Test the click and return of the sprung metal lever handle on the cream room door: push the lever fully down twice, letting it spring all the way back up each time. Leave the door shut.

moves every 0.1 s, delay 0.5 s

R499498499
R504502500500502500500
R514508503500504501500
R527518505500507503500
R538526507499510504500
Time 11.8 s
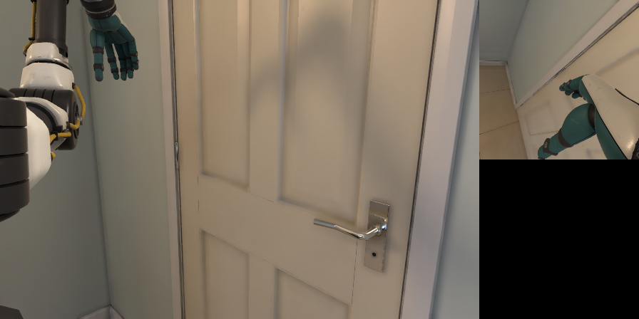C514 R427506464499600500504500600096t515488623i521606624m504606625r487607622l472604602e423521394

R545531506498512504500
R548532504498513503500
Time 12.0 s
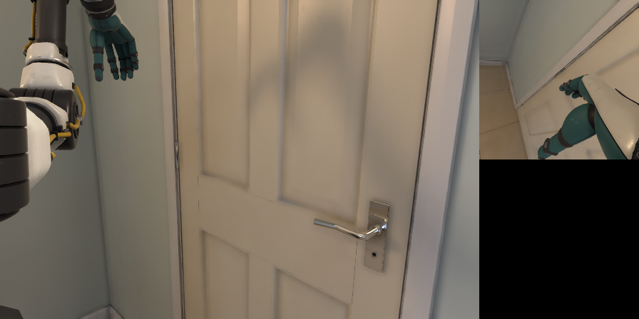C514 R427506464499600500505500600096t515488623i521606624m504606625r487607622l472604602e423521395

R548532501499513502500
R547532499499513502500
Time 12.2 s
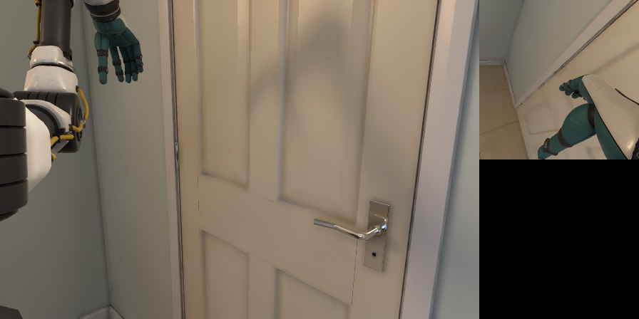C514 R430508465498600500507500600096t515488623i521606624m504606625r487607622l472604602e424522395

R547531496499513501500
R548531493498513501500
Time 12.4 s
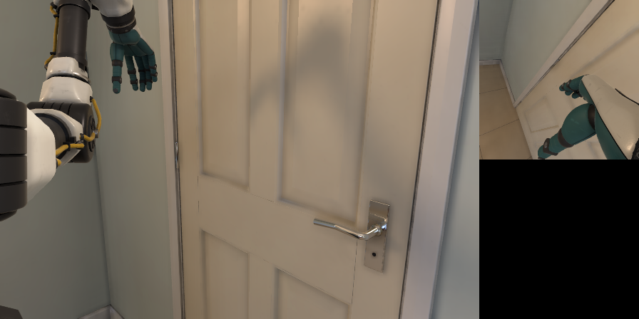C514 R441516467495600499517502599096t515488623i521606624m504606625r487607622l472604602e432529396

R547530490498512500500
R547530488498512500500
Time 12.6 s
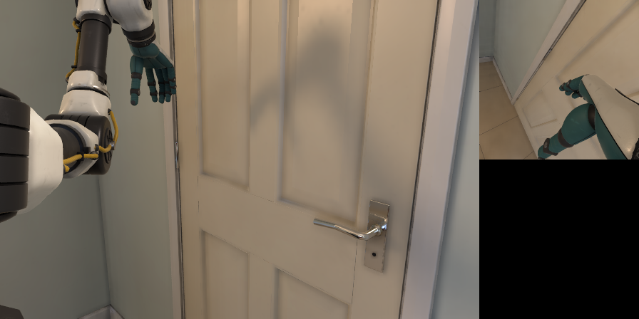C514 R448521467493600498523503597096t515488623i521606624m504606625r487607622l472604602e435531396

R547529485498513499500
R547528483498513498500
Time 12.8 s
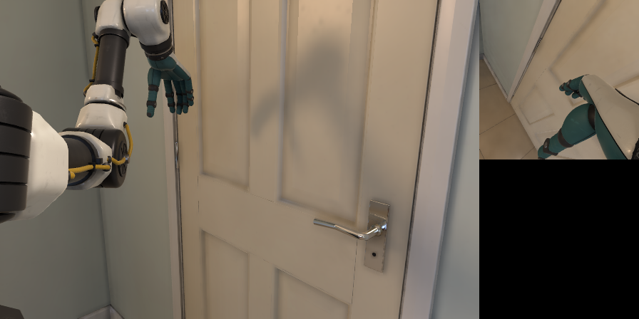C514 R460529467491600498534505594096t515488623i521606624m504606625r487607622l472604602e443539395

R547527480498513498500
R547525478498513498500
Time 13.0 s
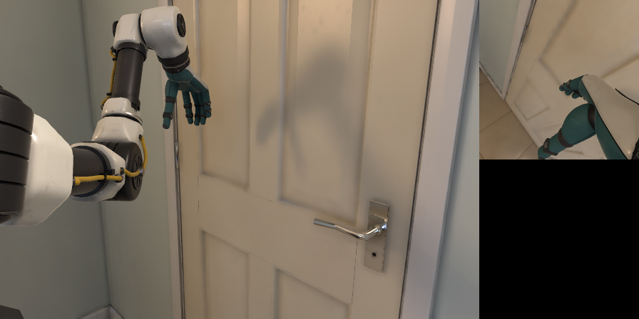C514 R470536466490600497542506591096t515488623i521606624m504606625r487607622l472604602e449544393

R546523475498512497500
R546522473498512496500
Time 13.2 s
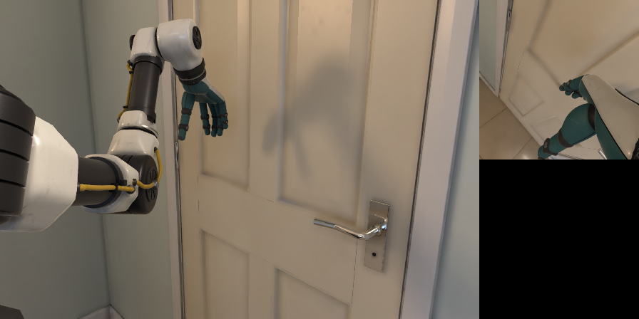C514 R477540464490599497547507588096t515488623i521606624m504606625r487607622l472604602e452547392

R545520470498512495500
R544518468497512495500
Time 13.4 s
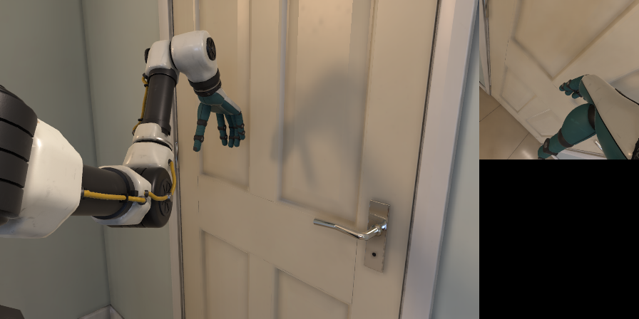C514 R487546461491600497555508583096t515488623i521606624m504606625r487607622l472604602e458551390

R543516466497512495500
R543514464497512494500
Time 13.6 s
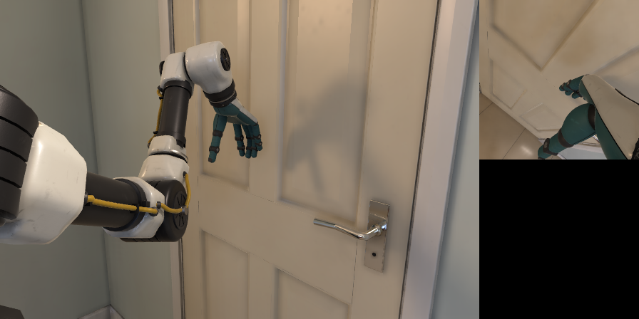C514 R496551456492600496562508578096t515488623i521606624m504606625r487607622l472604602e465556386

R539510464497511494500
R534506466497510494500
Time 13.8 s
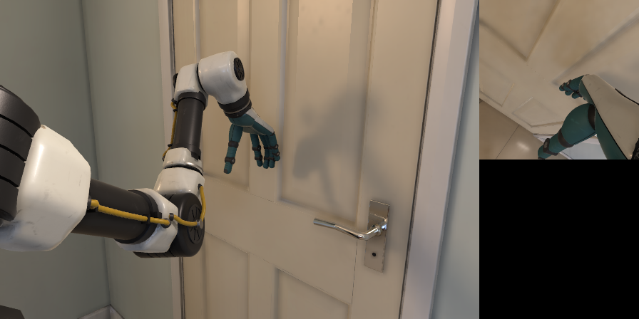C514 R508557450495600495570507571096t515488623i521606624m504606625r487607622l472604602e474561379

R526503472497508494500
R520502477497506495500
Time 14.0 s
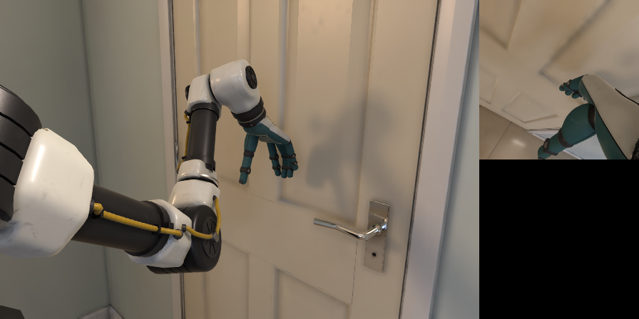C514 R517561443498600493576506565096t515488623i521606624m504606625r487607622l472604602e481564374

R512500485498504497500
hold
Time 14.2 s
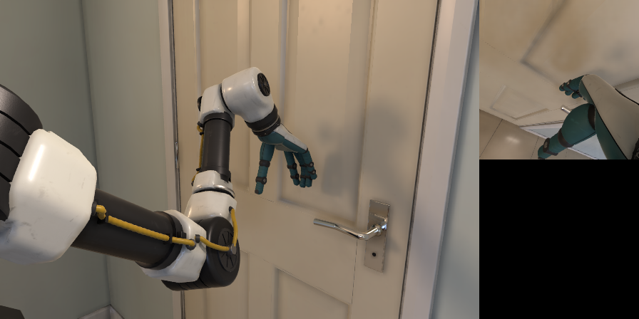C514 R523563438501600492580504560096t515488623i521606624m504606625r487607622l472604602e484565371

hold
hold
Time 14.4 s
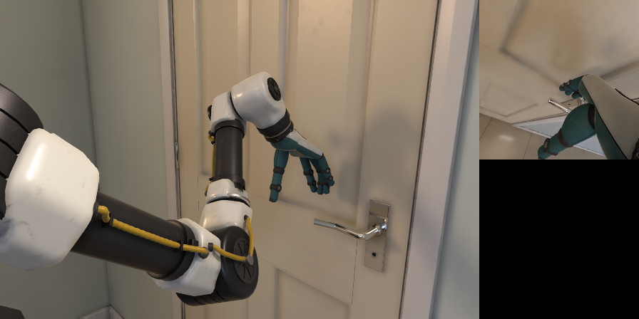C514 R530564431504599490584502555096t515488623i521606624m504606625r487607622l472604602e490567365

hold
hold
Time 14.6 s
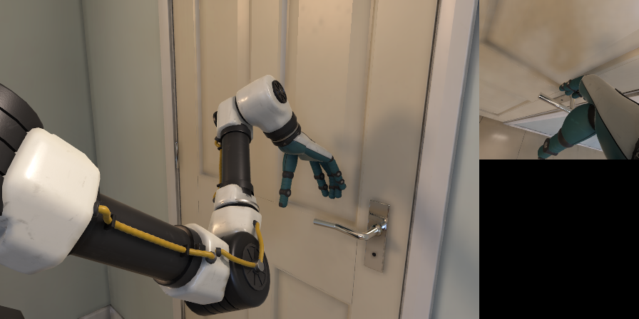C514 R534565427506599488586501551096t515488623i521606624m504606625r487607622l472604602e495567360

R499497498
R498496498
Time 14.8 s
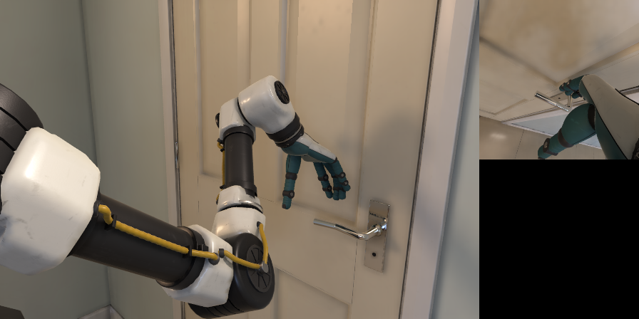C514 R535565426507599488586501551096t515488623i521606624m504606625r487607622l472604602e495567360

hold
hold
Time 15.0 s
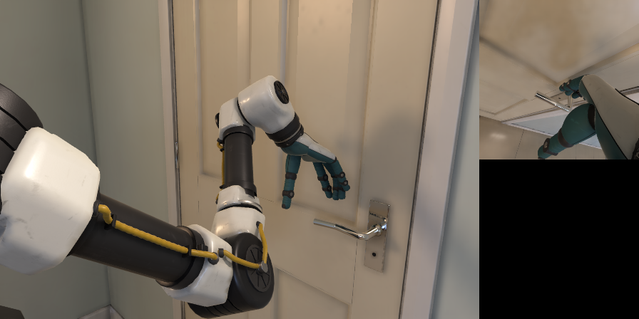C514 R535565427507599487586501551096t515488623i521606624m504606625r487607622l472604602e495567360

hold
Rt504502501i500502499
Rt531521502i501510496m500507499r500502499
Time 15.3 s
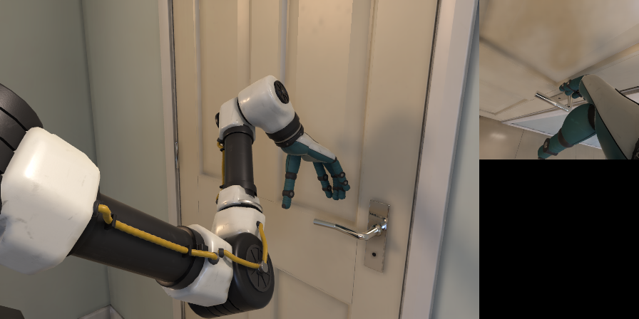C514 R535565426507599487586501551096t515488623i521606624m504606625r487607622l472604602e495567360

Rt555551491i503526485m500518496r499512496l498504498
Rt555578471i505533477m500531489r497520491l494509493
Rt520588454i505528477m500537480r496532480l490515487
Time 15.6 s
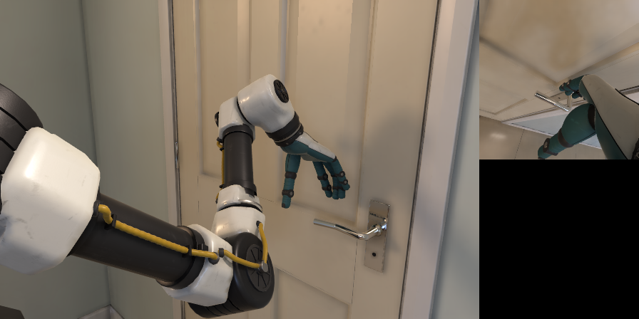C514 R534565426507599487586501551096t515488623i521606624m504606625r487607622l472604602e495567360

Rt490568460i503518483m501524485r496524482l490515485
Rt480538477i501508491m501512490
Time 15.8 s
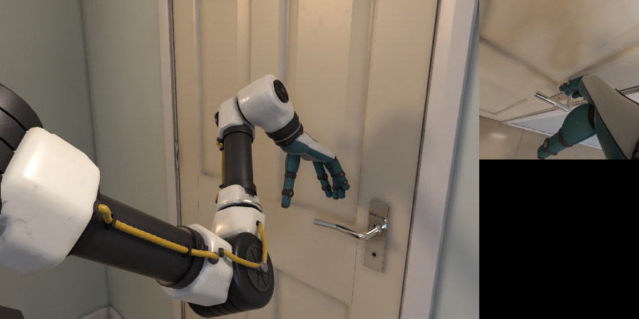C514 R534565426507599488586501551096t524492625i521607624m504608625r487607621l472604602e495567360

Rt489512493i499501499m500505496r499501499l497503496
Rt494497504i494480517m499488509r500492508l499502498
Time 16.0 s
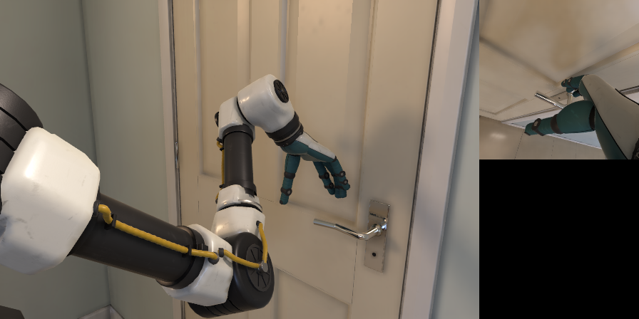C514 R534565426507599487586501551078t570533615i524627613m504625621r486618618l470607601e495567360

R499498499t493482511i491448528m499441518r502460520l502483511
Rt483468511i492422523m501403492r505416504l509444511
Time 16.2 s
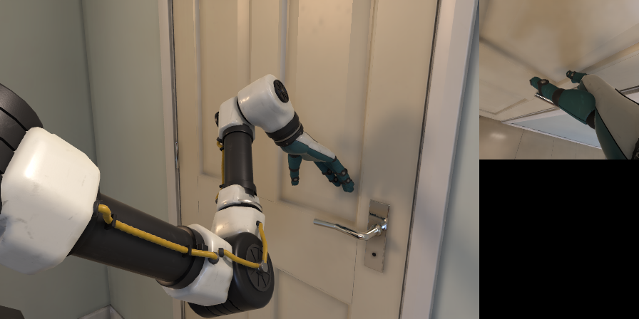C514 R534565426507599487586501551049t577577591i526638604m504644611r484635608l465614595e495567360

Rt472458503i496432509m503414459r507411462l515423484
Rt469461493m502455454r505444448l513441459
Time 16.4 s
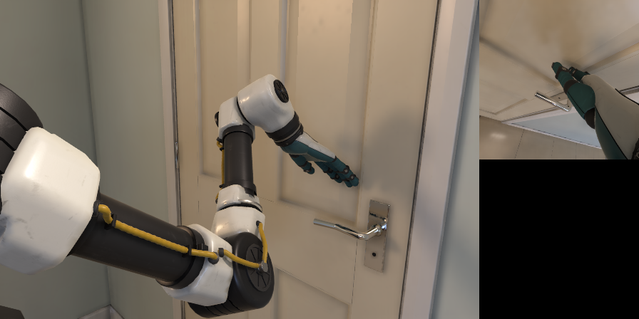C514 R534565426506599487586501551030t563600576i526641600m504648607r483642600l461619590e495567360

Rt478474493i501487498r503483461l510476460
Rt490489496i500497499m500498493l504498480
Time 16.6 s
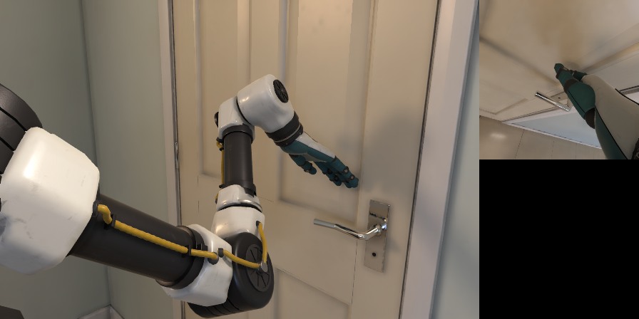C514 R534565426507599488586501551024t559598580i523631610m504642613r483636606l461618591e495567360

Rt498497499i500497499m500500495r500499495
R501502501499500501500t498498499i500496499m500500496l500500498
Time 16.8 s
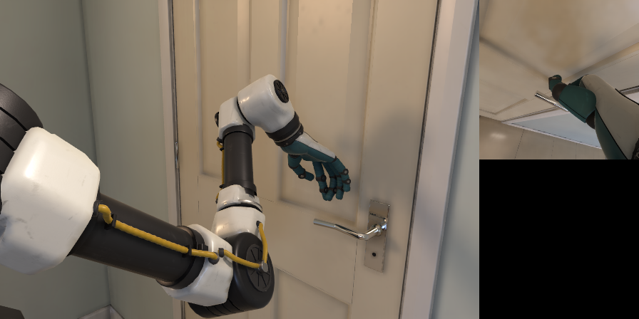C514 R535565426507599487586501551000t544571588i516567629m505555604r488557607l468562601e495567360

R506511505497500503500t498498499l500500499
R510522509495501505500i500498499
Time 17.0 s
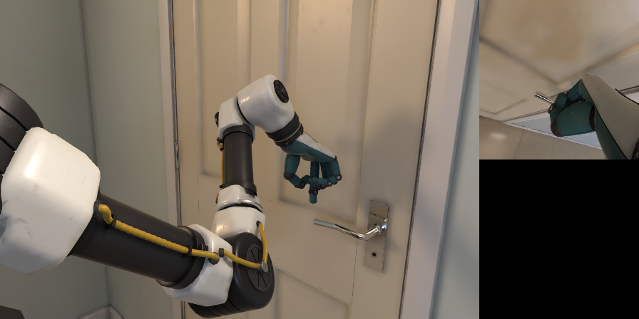C514 R534565426507599488586501551000t529552584i516555626m506544581r490541574l476539571e495567360

R511531509493501507500
R509536507493501506500
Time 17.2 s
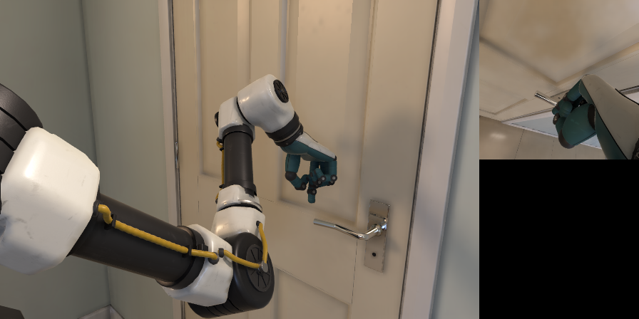C514 R534565426507599488586501551000t523546581i517551625m506544577r490540568l478539561e495567360

R506536504494501501500i500499500
R504535502494501496500i500498500
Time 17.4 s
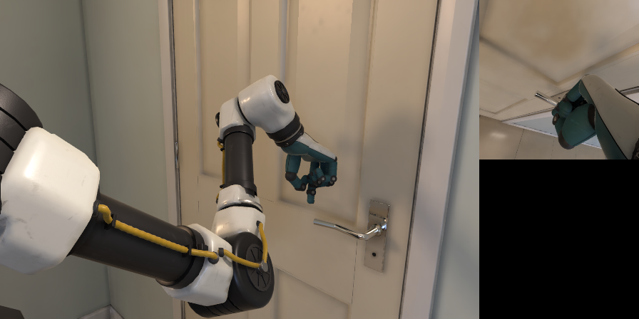C514 R535566427506599487586502551000t522545581i517549625m506544575r490540566l478539560e495567360

R504533501493500492500i500499500
R505529499491500491500i500501500
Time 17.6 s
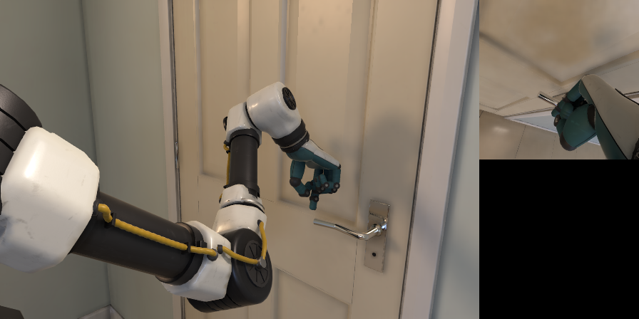C514 R538573429500598481586510550000t521544580i517548624m506544574r490540566l478539560e494566362

R506527496490500490500
R507523495490500491500
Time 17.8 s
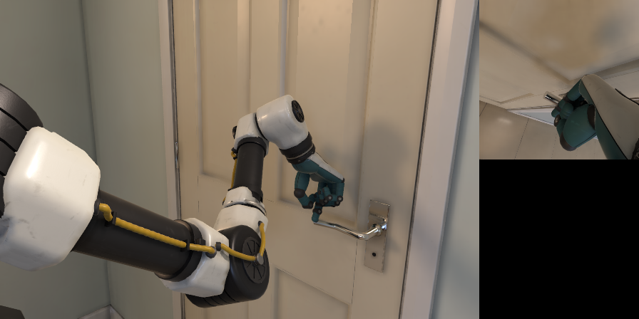C514 R539580430498597477586514548000t521544580i517548624m506544574r490540566l478539560e493566363

R507518493493500493500m500500501
R506513493496500496500
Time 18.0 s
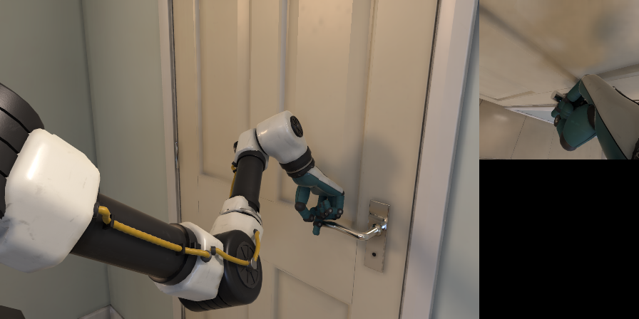C514 R540585430500596473587513548000t521544580i518545624m506544574r490540566l478539560e491568363

R505508493498500498500i499504501
R503505494i499504502r500501501
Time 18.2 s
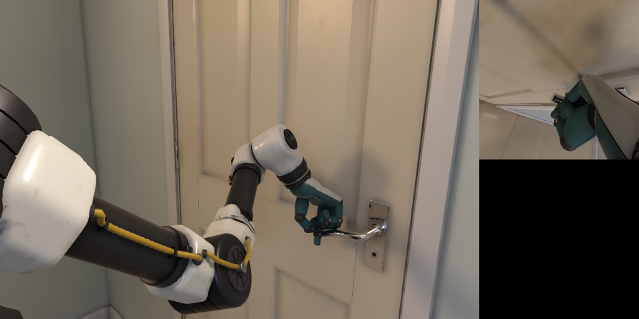C514 R541591430506594467588510547000t521544580i518545624m506543574r490540566l478539560e488569364

Ri499505502
hold
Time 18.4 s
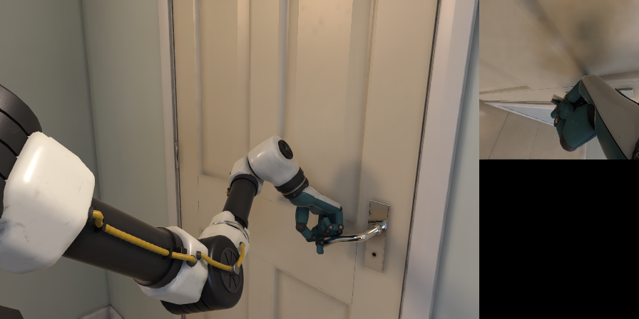C514 R543596429513591460588508547000t521544580i518545623m506543573r490540566l478539560e485571365

Ri499508503
hold
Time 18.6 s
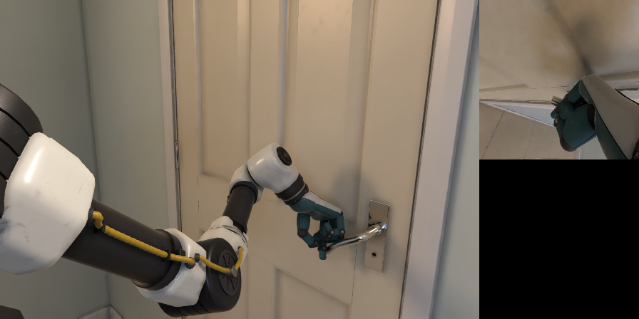C514 R544598428514590459588507547000t521544580i518545623m506543574r490540565l478539560e485571365

Ri499508502r501500500
R503502496i498508502
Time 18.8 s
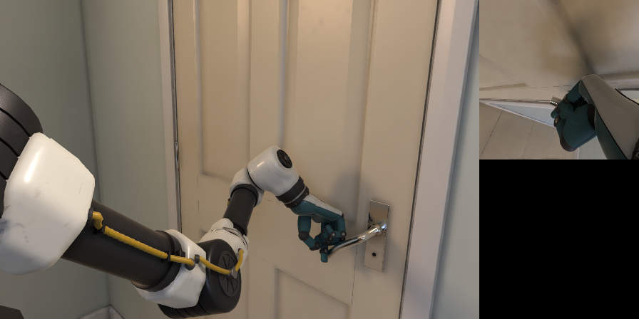C514 R544598428515590459588507547000t521544580i518544623m506543574r490540566l478539560e485572364

R504504495
Rr500500501
R503504494
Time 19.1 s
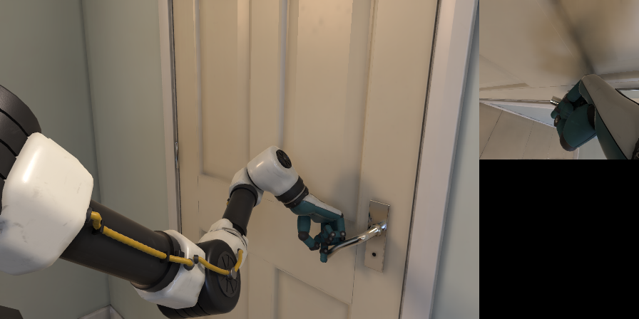C514 R544598428515590459588507547000t521544580i518546624m506543574r490540566l478539560e485572364

hold
Ri498509503
hold
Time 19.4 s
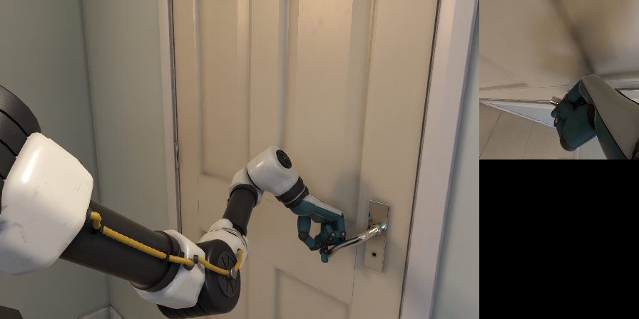C514 R544598428515590459588507547000t521544580i518546624m506543574r490540566l478539560e485572364

R501500496501501502500r500501502
R497493500502501503500i498510503
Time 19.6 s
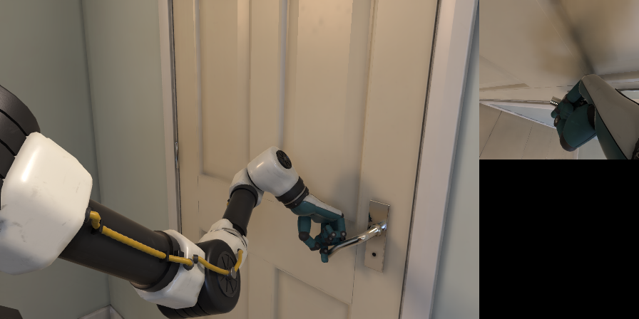C514 R545598428516590459588506547000t521544580i518546624m506543574r490540565l478539560e485572364

R494483504505501505500i498511503
R493474507509501508500r500500501
R493467506511501510500r500499499
R493463503512501512500
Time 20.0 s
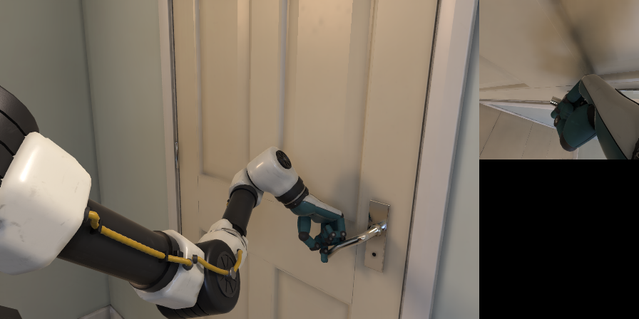C514 R544598428516590459588506548000t521544580i518546624m506543574r490540566l478539560e485572364

R493462499511501511500
R494463495508500507500
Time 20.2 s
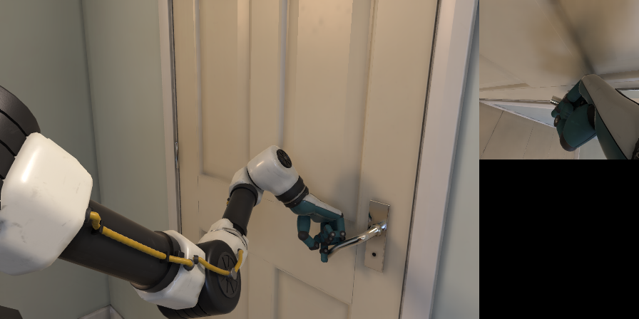C514 R543597428513591461588508547000t521544580i517547624m506543574r490541567l478539560e485571364

R494468494504500504500i499504501
R494476495i500501500
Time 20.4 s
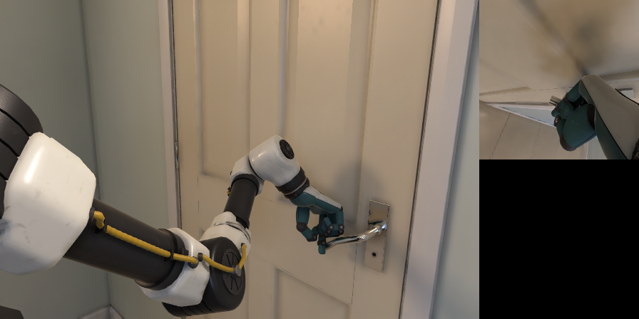C514 R542593430509594466587509548000t521544580i517549625m506543574r490541567l478539560e486571364

Ri501495499
R498502499i501493498
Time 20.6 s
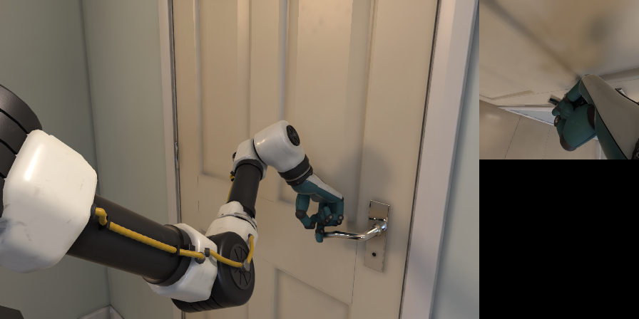C514 R540585431500597475587513548000t521544580i516552626m506543574r490540566l478539560e491568363

R501513501499500499500i501495499
R502523502498500498500i500497499
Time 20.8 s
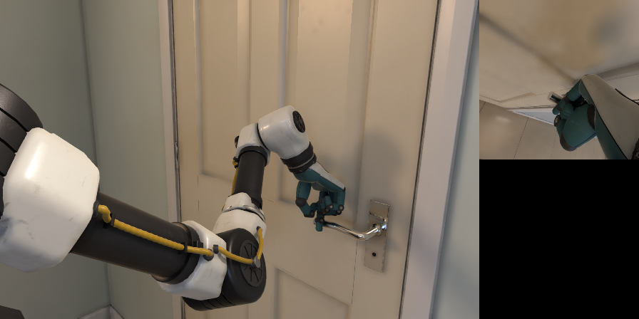C514 R539579430497597478586514549000t521544580i516554626m506543574r490540566l478539560e494566363

R503528502495500495500
R504530501492500492500
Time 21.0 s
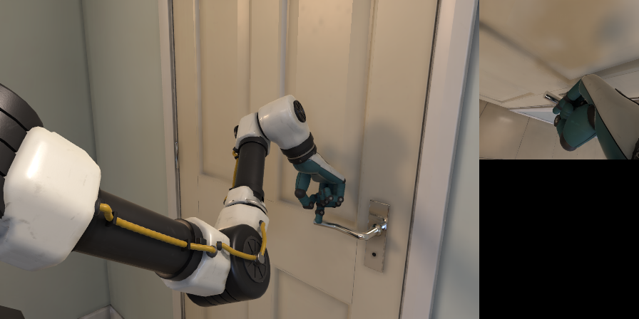C514 R539576429496598478586514549000t521544580i516554626m506543574r490540566l478539560e494565363

R505528499490500490500
R506526496490500490500
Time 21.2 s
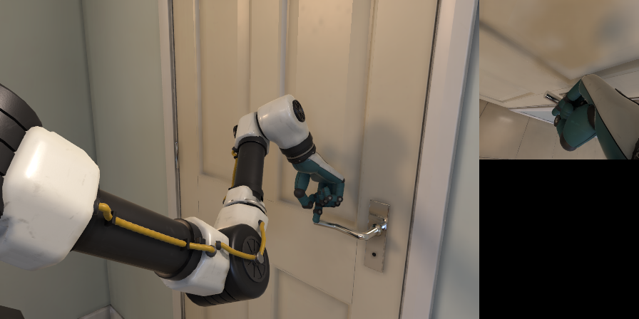C514 R539577430496597478586514549000t521544580i517550625m506543574r490540566l478539560e494566363

R508523494491500491500
R508519492493500493500
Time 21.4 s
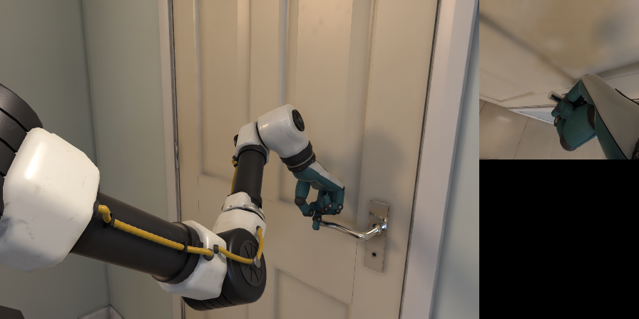C514 R540584430499597475587513548000t521544580i517547624m506543574r490540566l478539560e491568363

R507514492496500496500
R506509493m500501501
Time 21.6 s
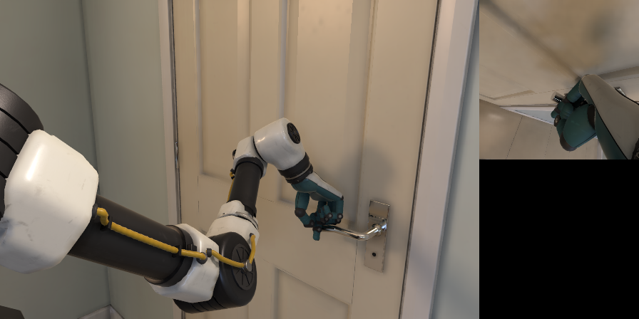C514 R541590430505595469587511547000t521544580i518545624m506543574r490540566l478539560e488569364

R505506494i499503501
R502503495i499504501
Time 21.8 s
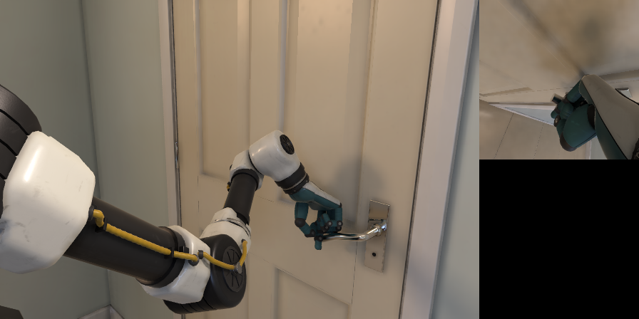C514 R542595429511592463588508547000t521544580i518545623m506543574r490540566l478539560e486571365

hold
hold
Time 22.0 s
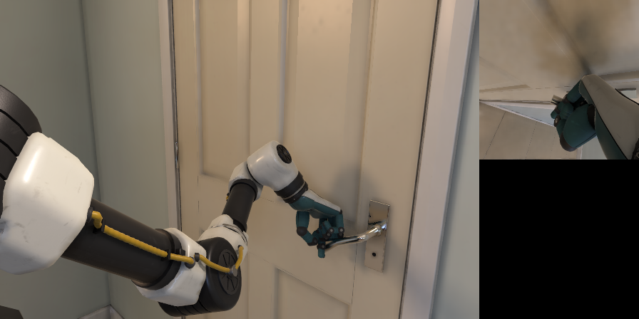C514 R544597428514591460588507547000t521544580i518545623m506543574r490540566l478539560e485571365

R500495501501501502500i499505502r499501501
R497487506503501504500
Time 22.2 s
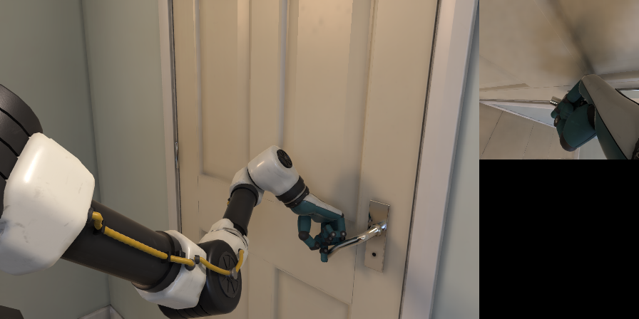C514 R545598428515590459588506547000t521544580i518545623m506544575r490540565l478539560e485572364

R495478509507501507500r500501502
R494471508510500509500i499506502r500500501
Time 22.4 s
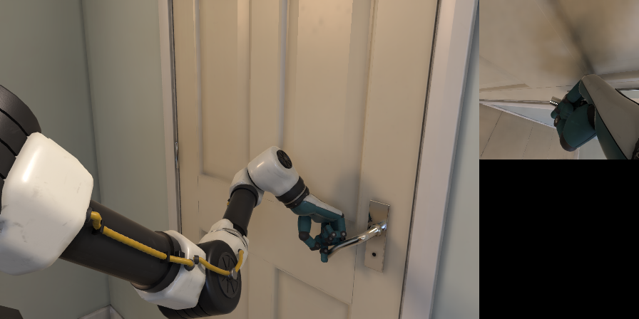C514 R545598428516590459588506547000t521544580i518545624m506544575r490540565l478539560e485572364

R494465505512500511500r501500500
R494463501512500511500i499507502
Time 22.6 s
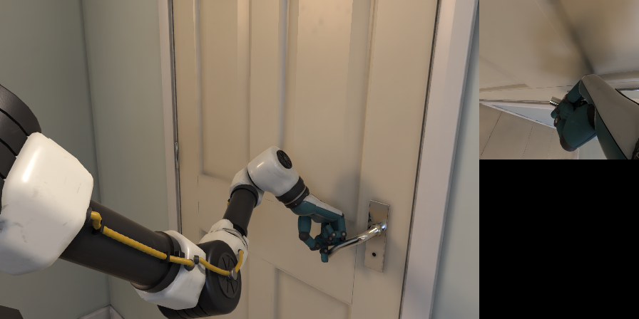C514 R545598428515590459588507547000t521544580i518545624m506544575r490540565l478539560e485572364

R494462496510501509500i499507502r500500499
R493463493506500504500i499507502
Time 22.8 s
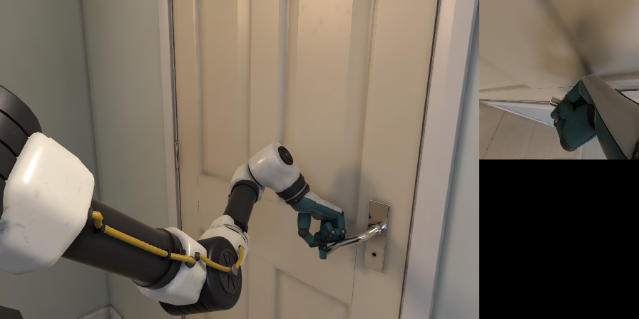C514 R543595429511592462588509547000t521544580i518544623m506544575r490541566l478539560e486570366

R488461489507499498500i499507502
R483458485510498491500i500501500
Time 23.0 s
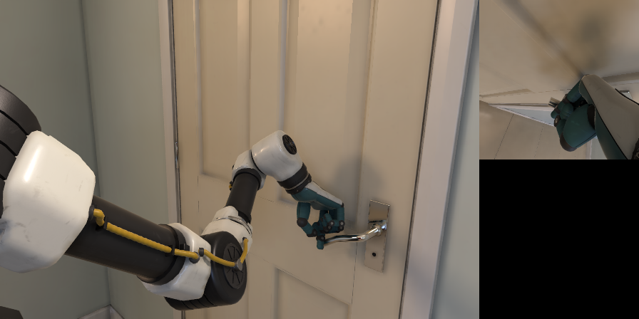C514 R542589431505595469587511548000t521544580i518545624m506544575r490541567l478539560e488568365

R479457480512498487500i500498499
R477459479512498487500
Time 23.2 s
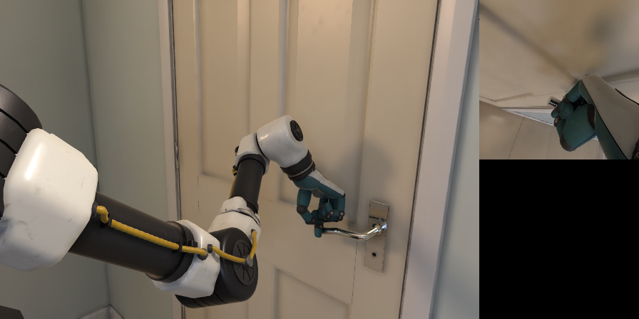C514 R541583431499597476586513548000t521544580i517547624m506544575r490541566l478539560e492567364

R479466481511498489500i500502501
R483475485508498491500i500502501
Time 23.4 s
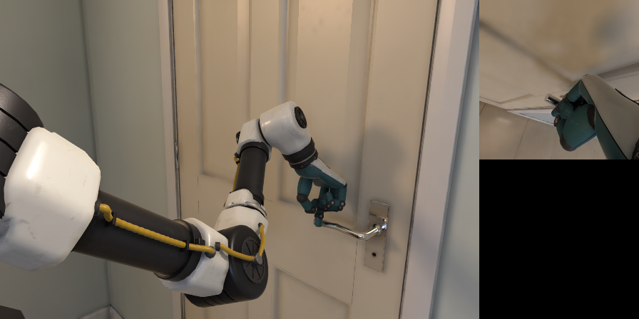C514 R539576430499598480586511549000t521544580i517550625m506544575r490541566l478539560e494566362

R490486490504499495500
hold
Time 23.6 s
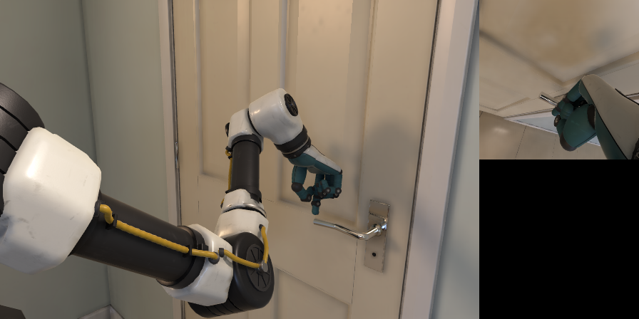C514 R537570428506599486586502551000t521544580i517549625m506544575r490541566l478539560e495567360

hold
R499498500500500500500
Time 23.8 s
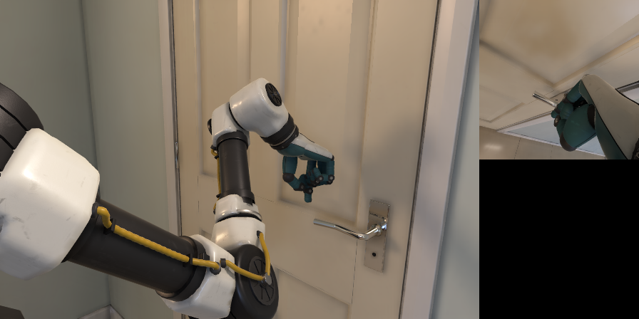C514 R532561423516599497585488552000t521544580i518546624m506544575r490541566l478539560e496571354

R498498500
hold
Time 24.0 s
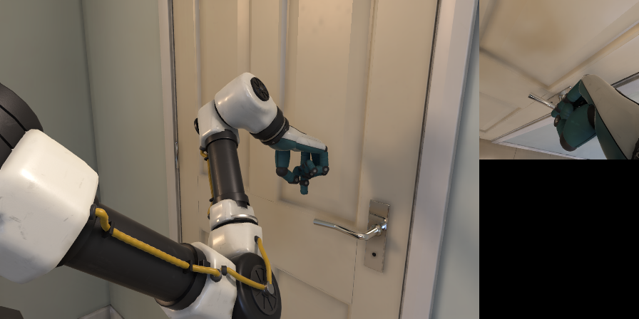C514 R530558421520598500584483552000t521544580i518547624m506544575r490541566l478539560e497571353

hold
Rt500500502i499503501
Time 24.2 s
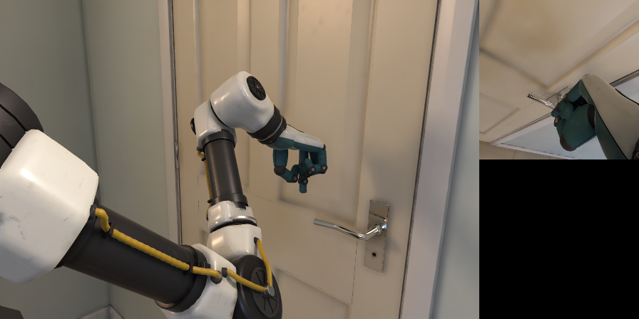C514 R530558421521598500584482552000t521544580i518548625m506544575r490541566l478539560e497572352

Rt499499515i499517504m499500511r500499505l500499501
Rt497483537i500538504m498509531r499500524l501497514
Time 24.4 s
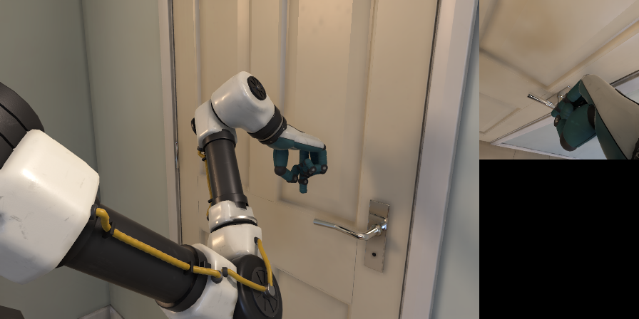C514 R530558421521598500584482552000t521544580i518548625m506544575r490541566l478539560e497572352

Rt495455541i501548500m498537547r498526550l499510538
Rt495449526i504535497m498559537r498554550l495543546
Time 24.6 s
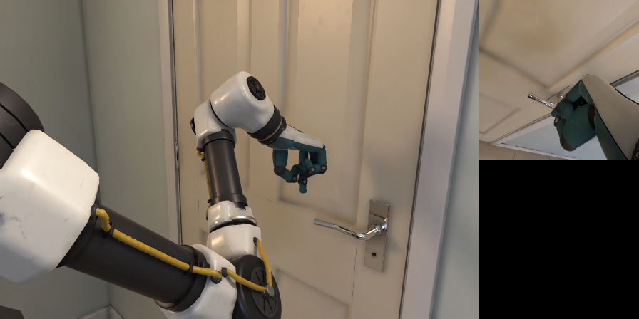C514 R530558421521598500584482552000t521544580i518548625m506544575r490541566l478539560e496572352

Rt497462507i504522496m500552518r498564529l493566527
Rt499481498i503512497m500526503r499543506l496551506
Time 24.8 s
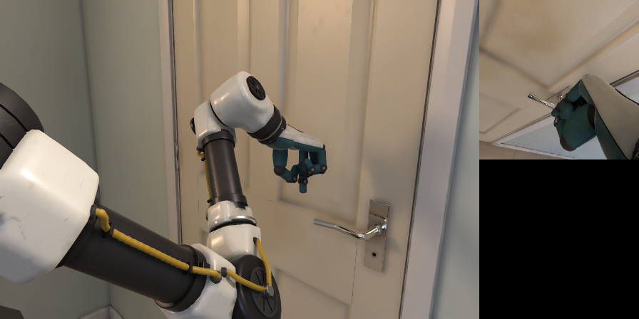C514 R530558421521598500584482552000t521544582i517550625m506544575r490540566l478539560e496572352

Rm500510500l498527494
Rr500506498l500509496
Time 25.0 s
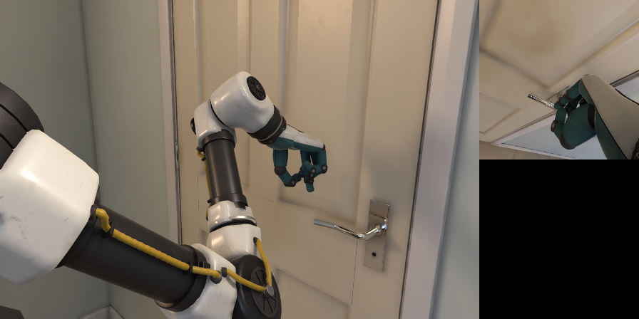C514 R530558421521598500584482552024t518529616i517583629m504553607r489541593l478536577e497572352

hold
Rm500501499l500502499
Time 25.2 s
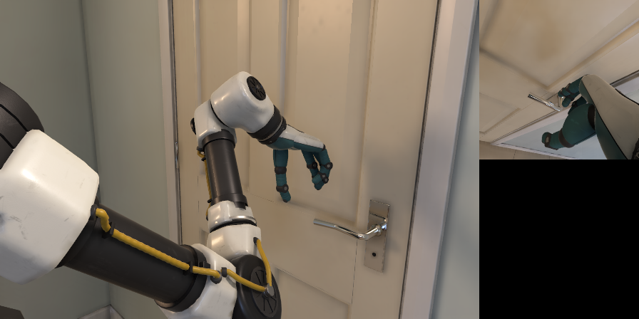C514 R530558421521598500584482552077t516500625i519595627m504588625r488576622l475562607e497572352

hold
hold
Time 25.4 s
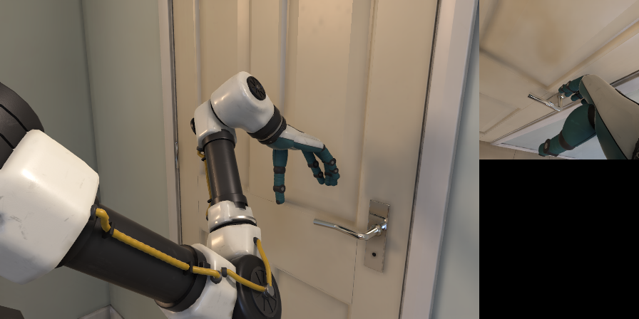C514 R530558421521598500584482552096t515489623i521604625m504604626r487604622l472599605e497572352

hold
hold
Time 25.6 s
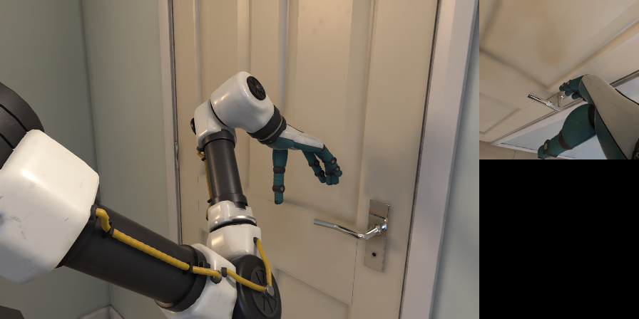C514 R530558421521598500584482552096t515488623i521606624m504606626r487606622l472604603e497572352

hold
hold
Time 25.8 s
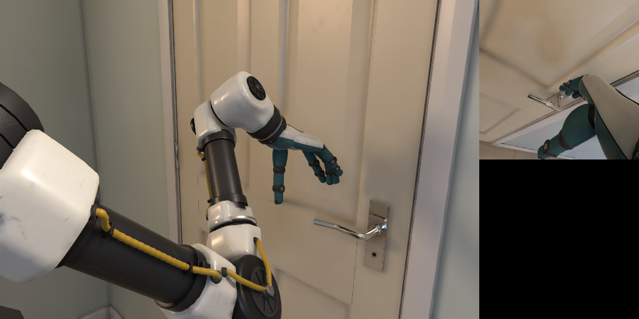C514 R530558421521598500584482552096t515488623i521606624m504606625r487607621l472604602e497572352

hold
hold
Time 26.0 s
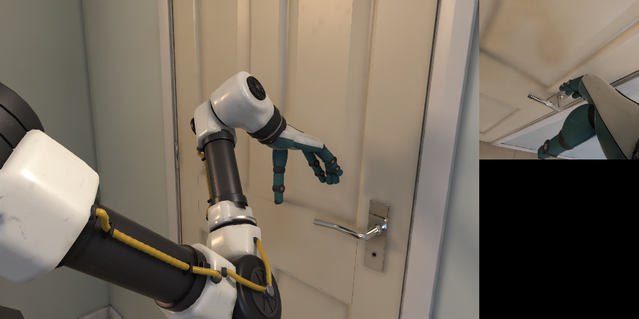C514 R530558421521598500584482552096t515488623i521606624m504606625r487607621l472604602e497572352

hold
hold
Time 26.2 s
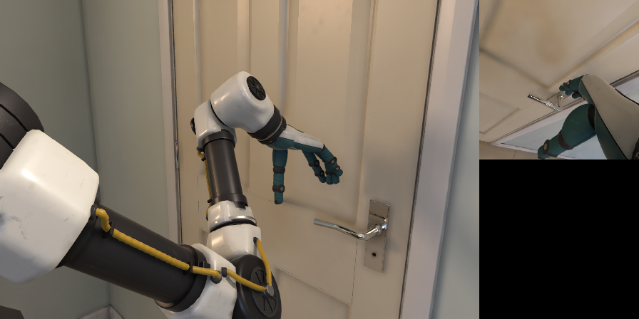C514 R530558421521598500584482552096t515488623i521606624m504606625r487607621l472604602e497572352

done
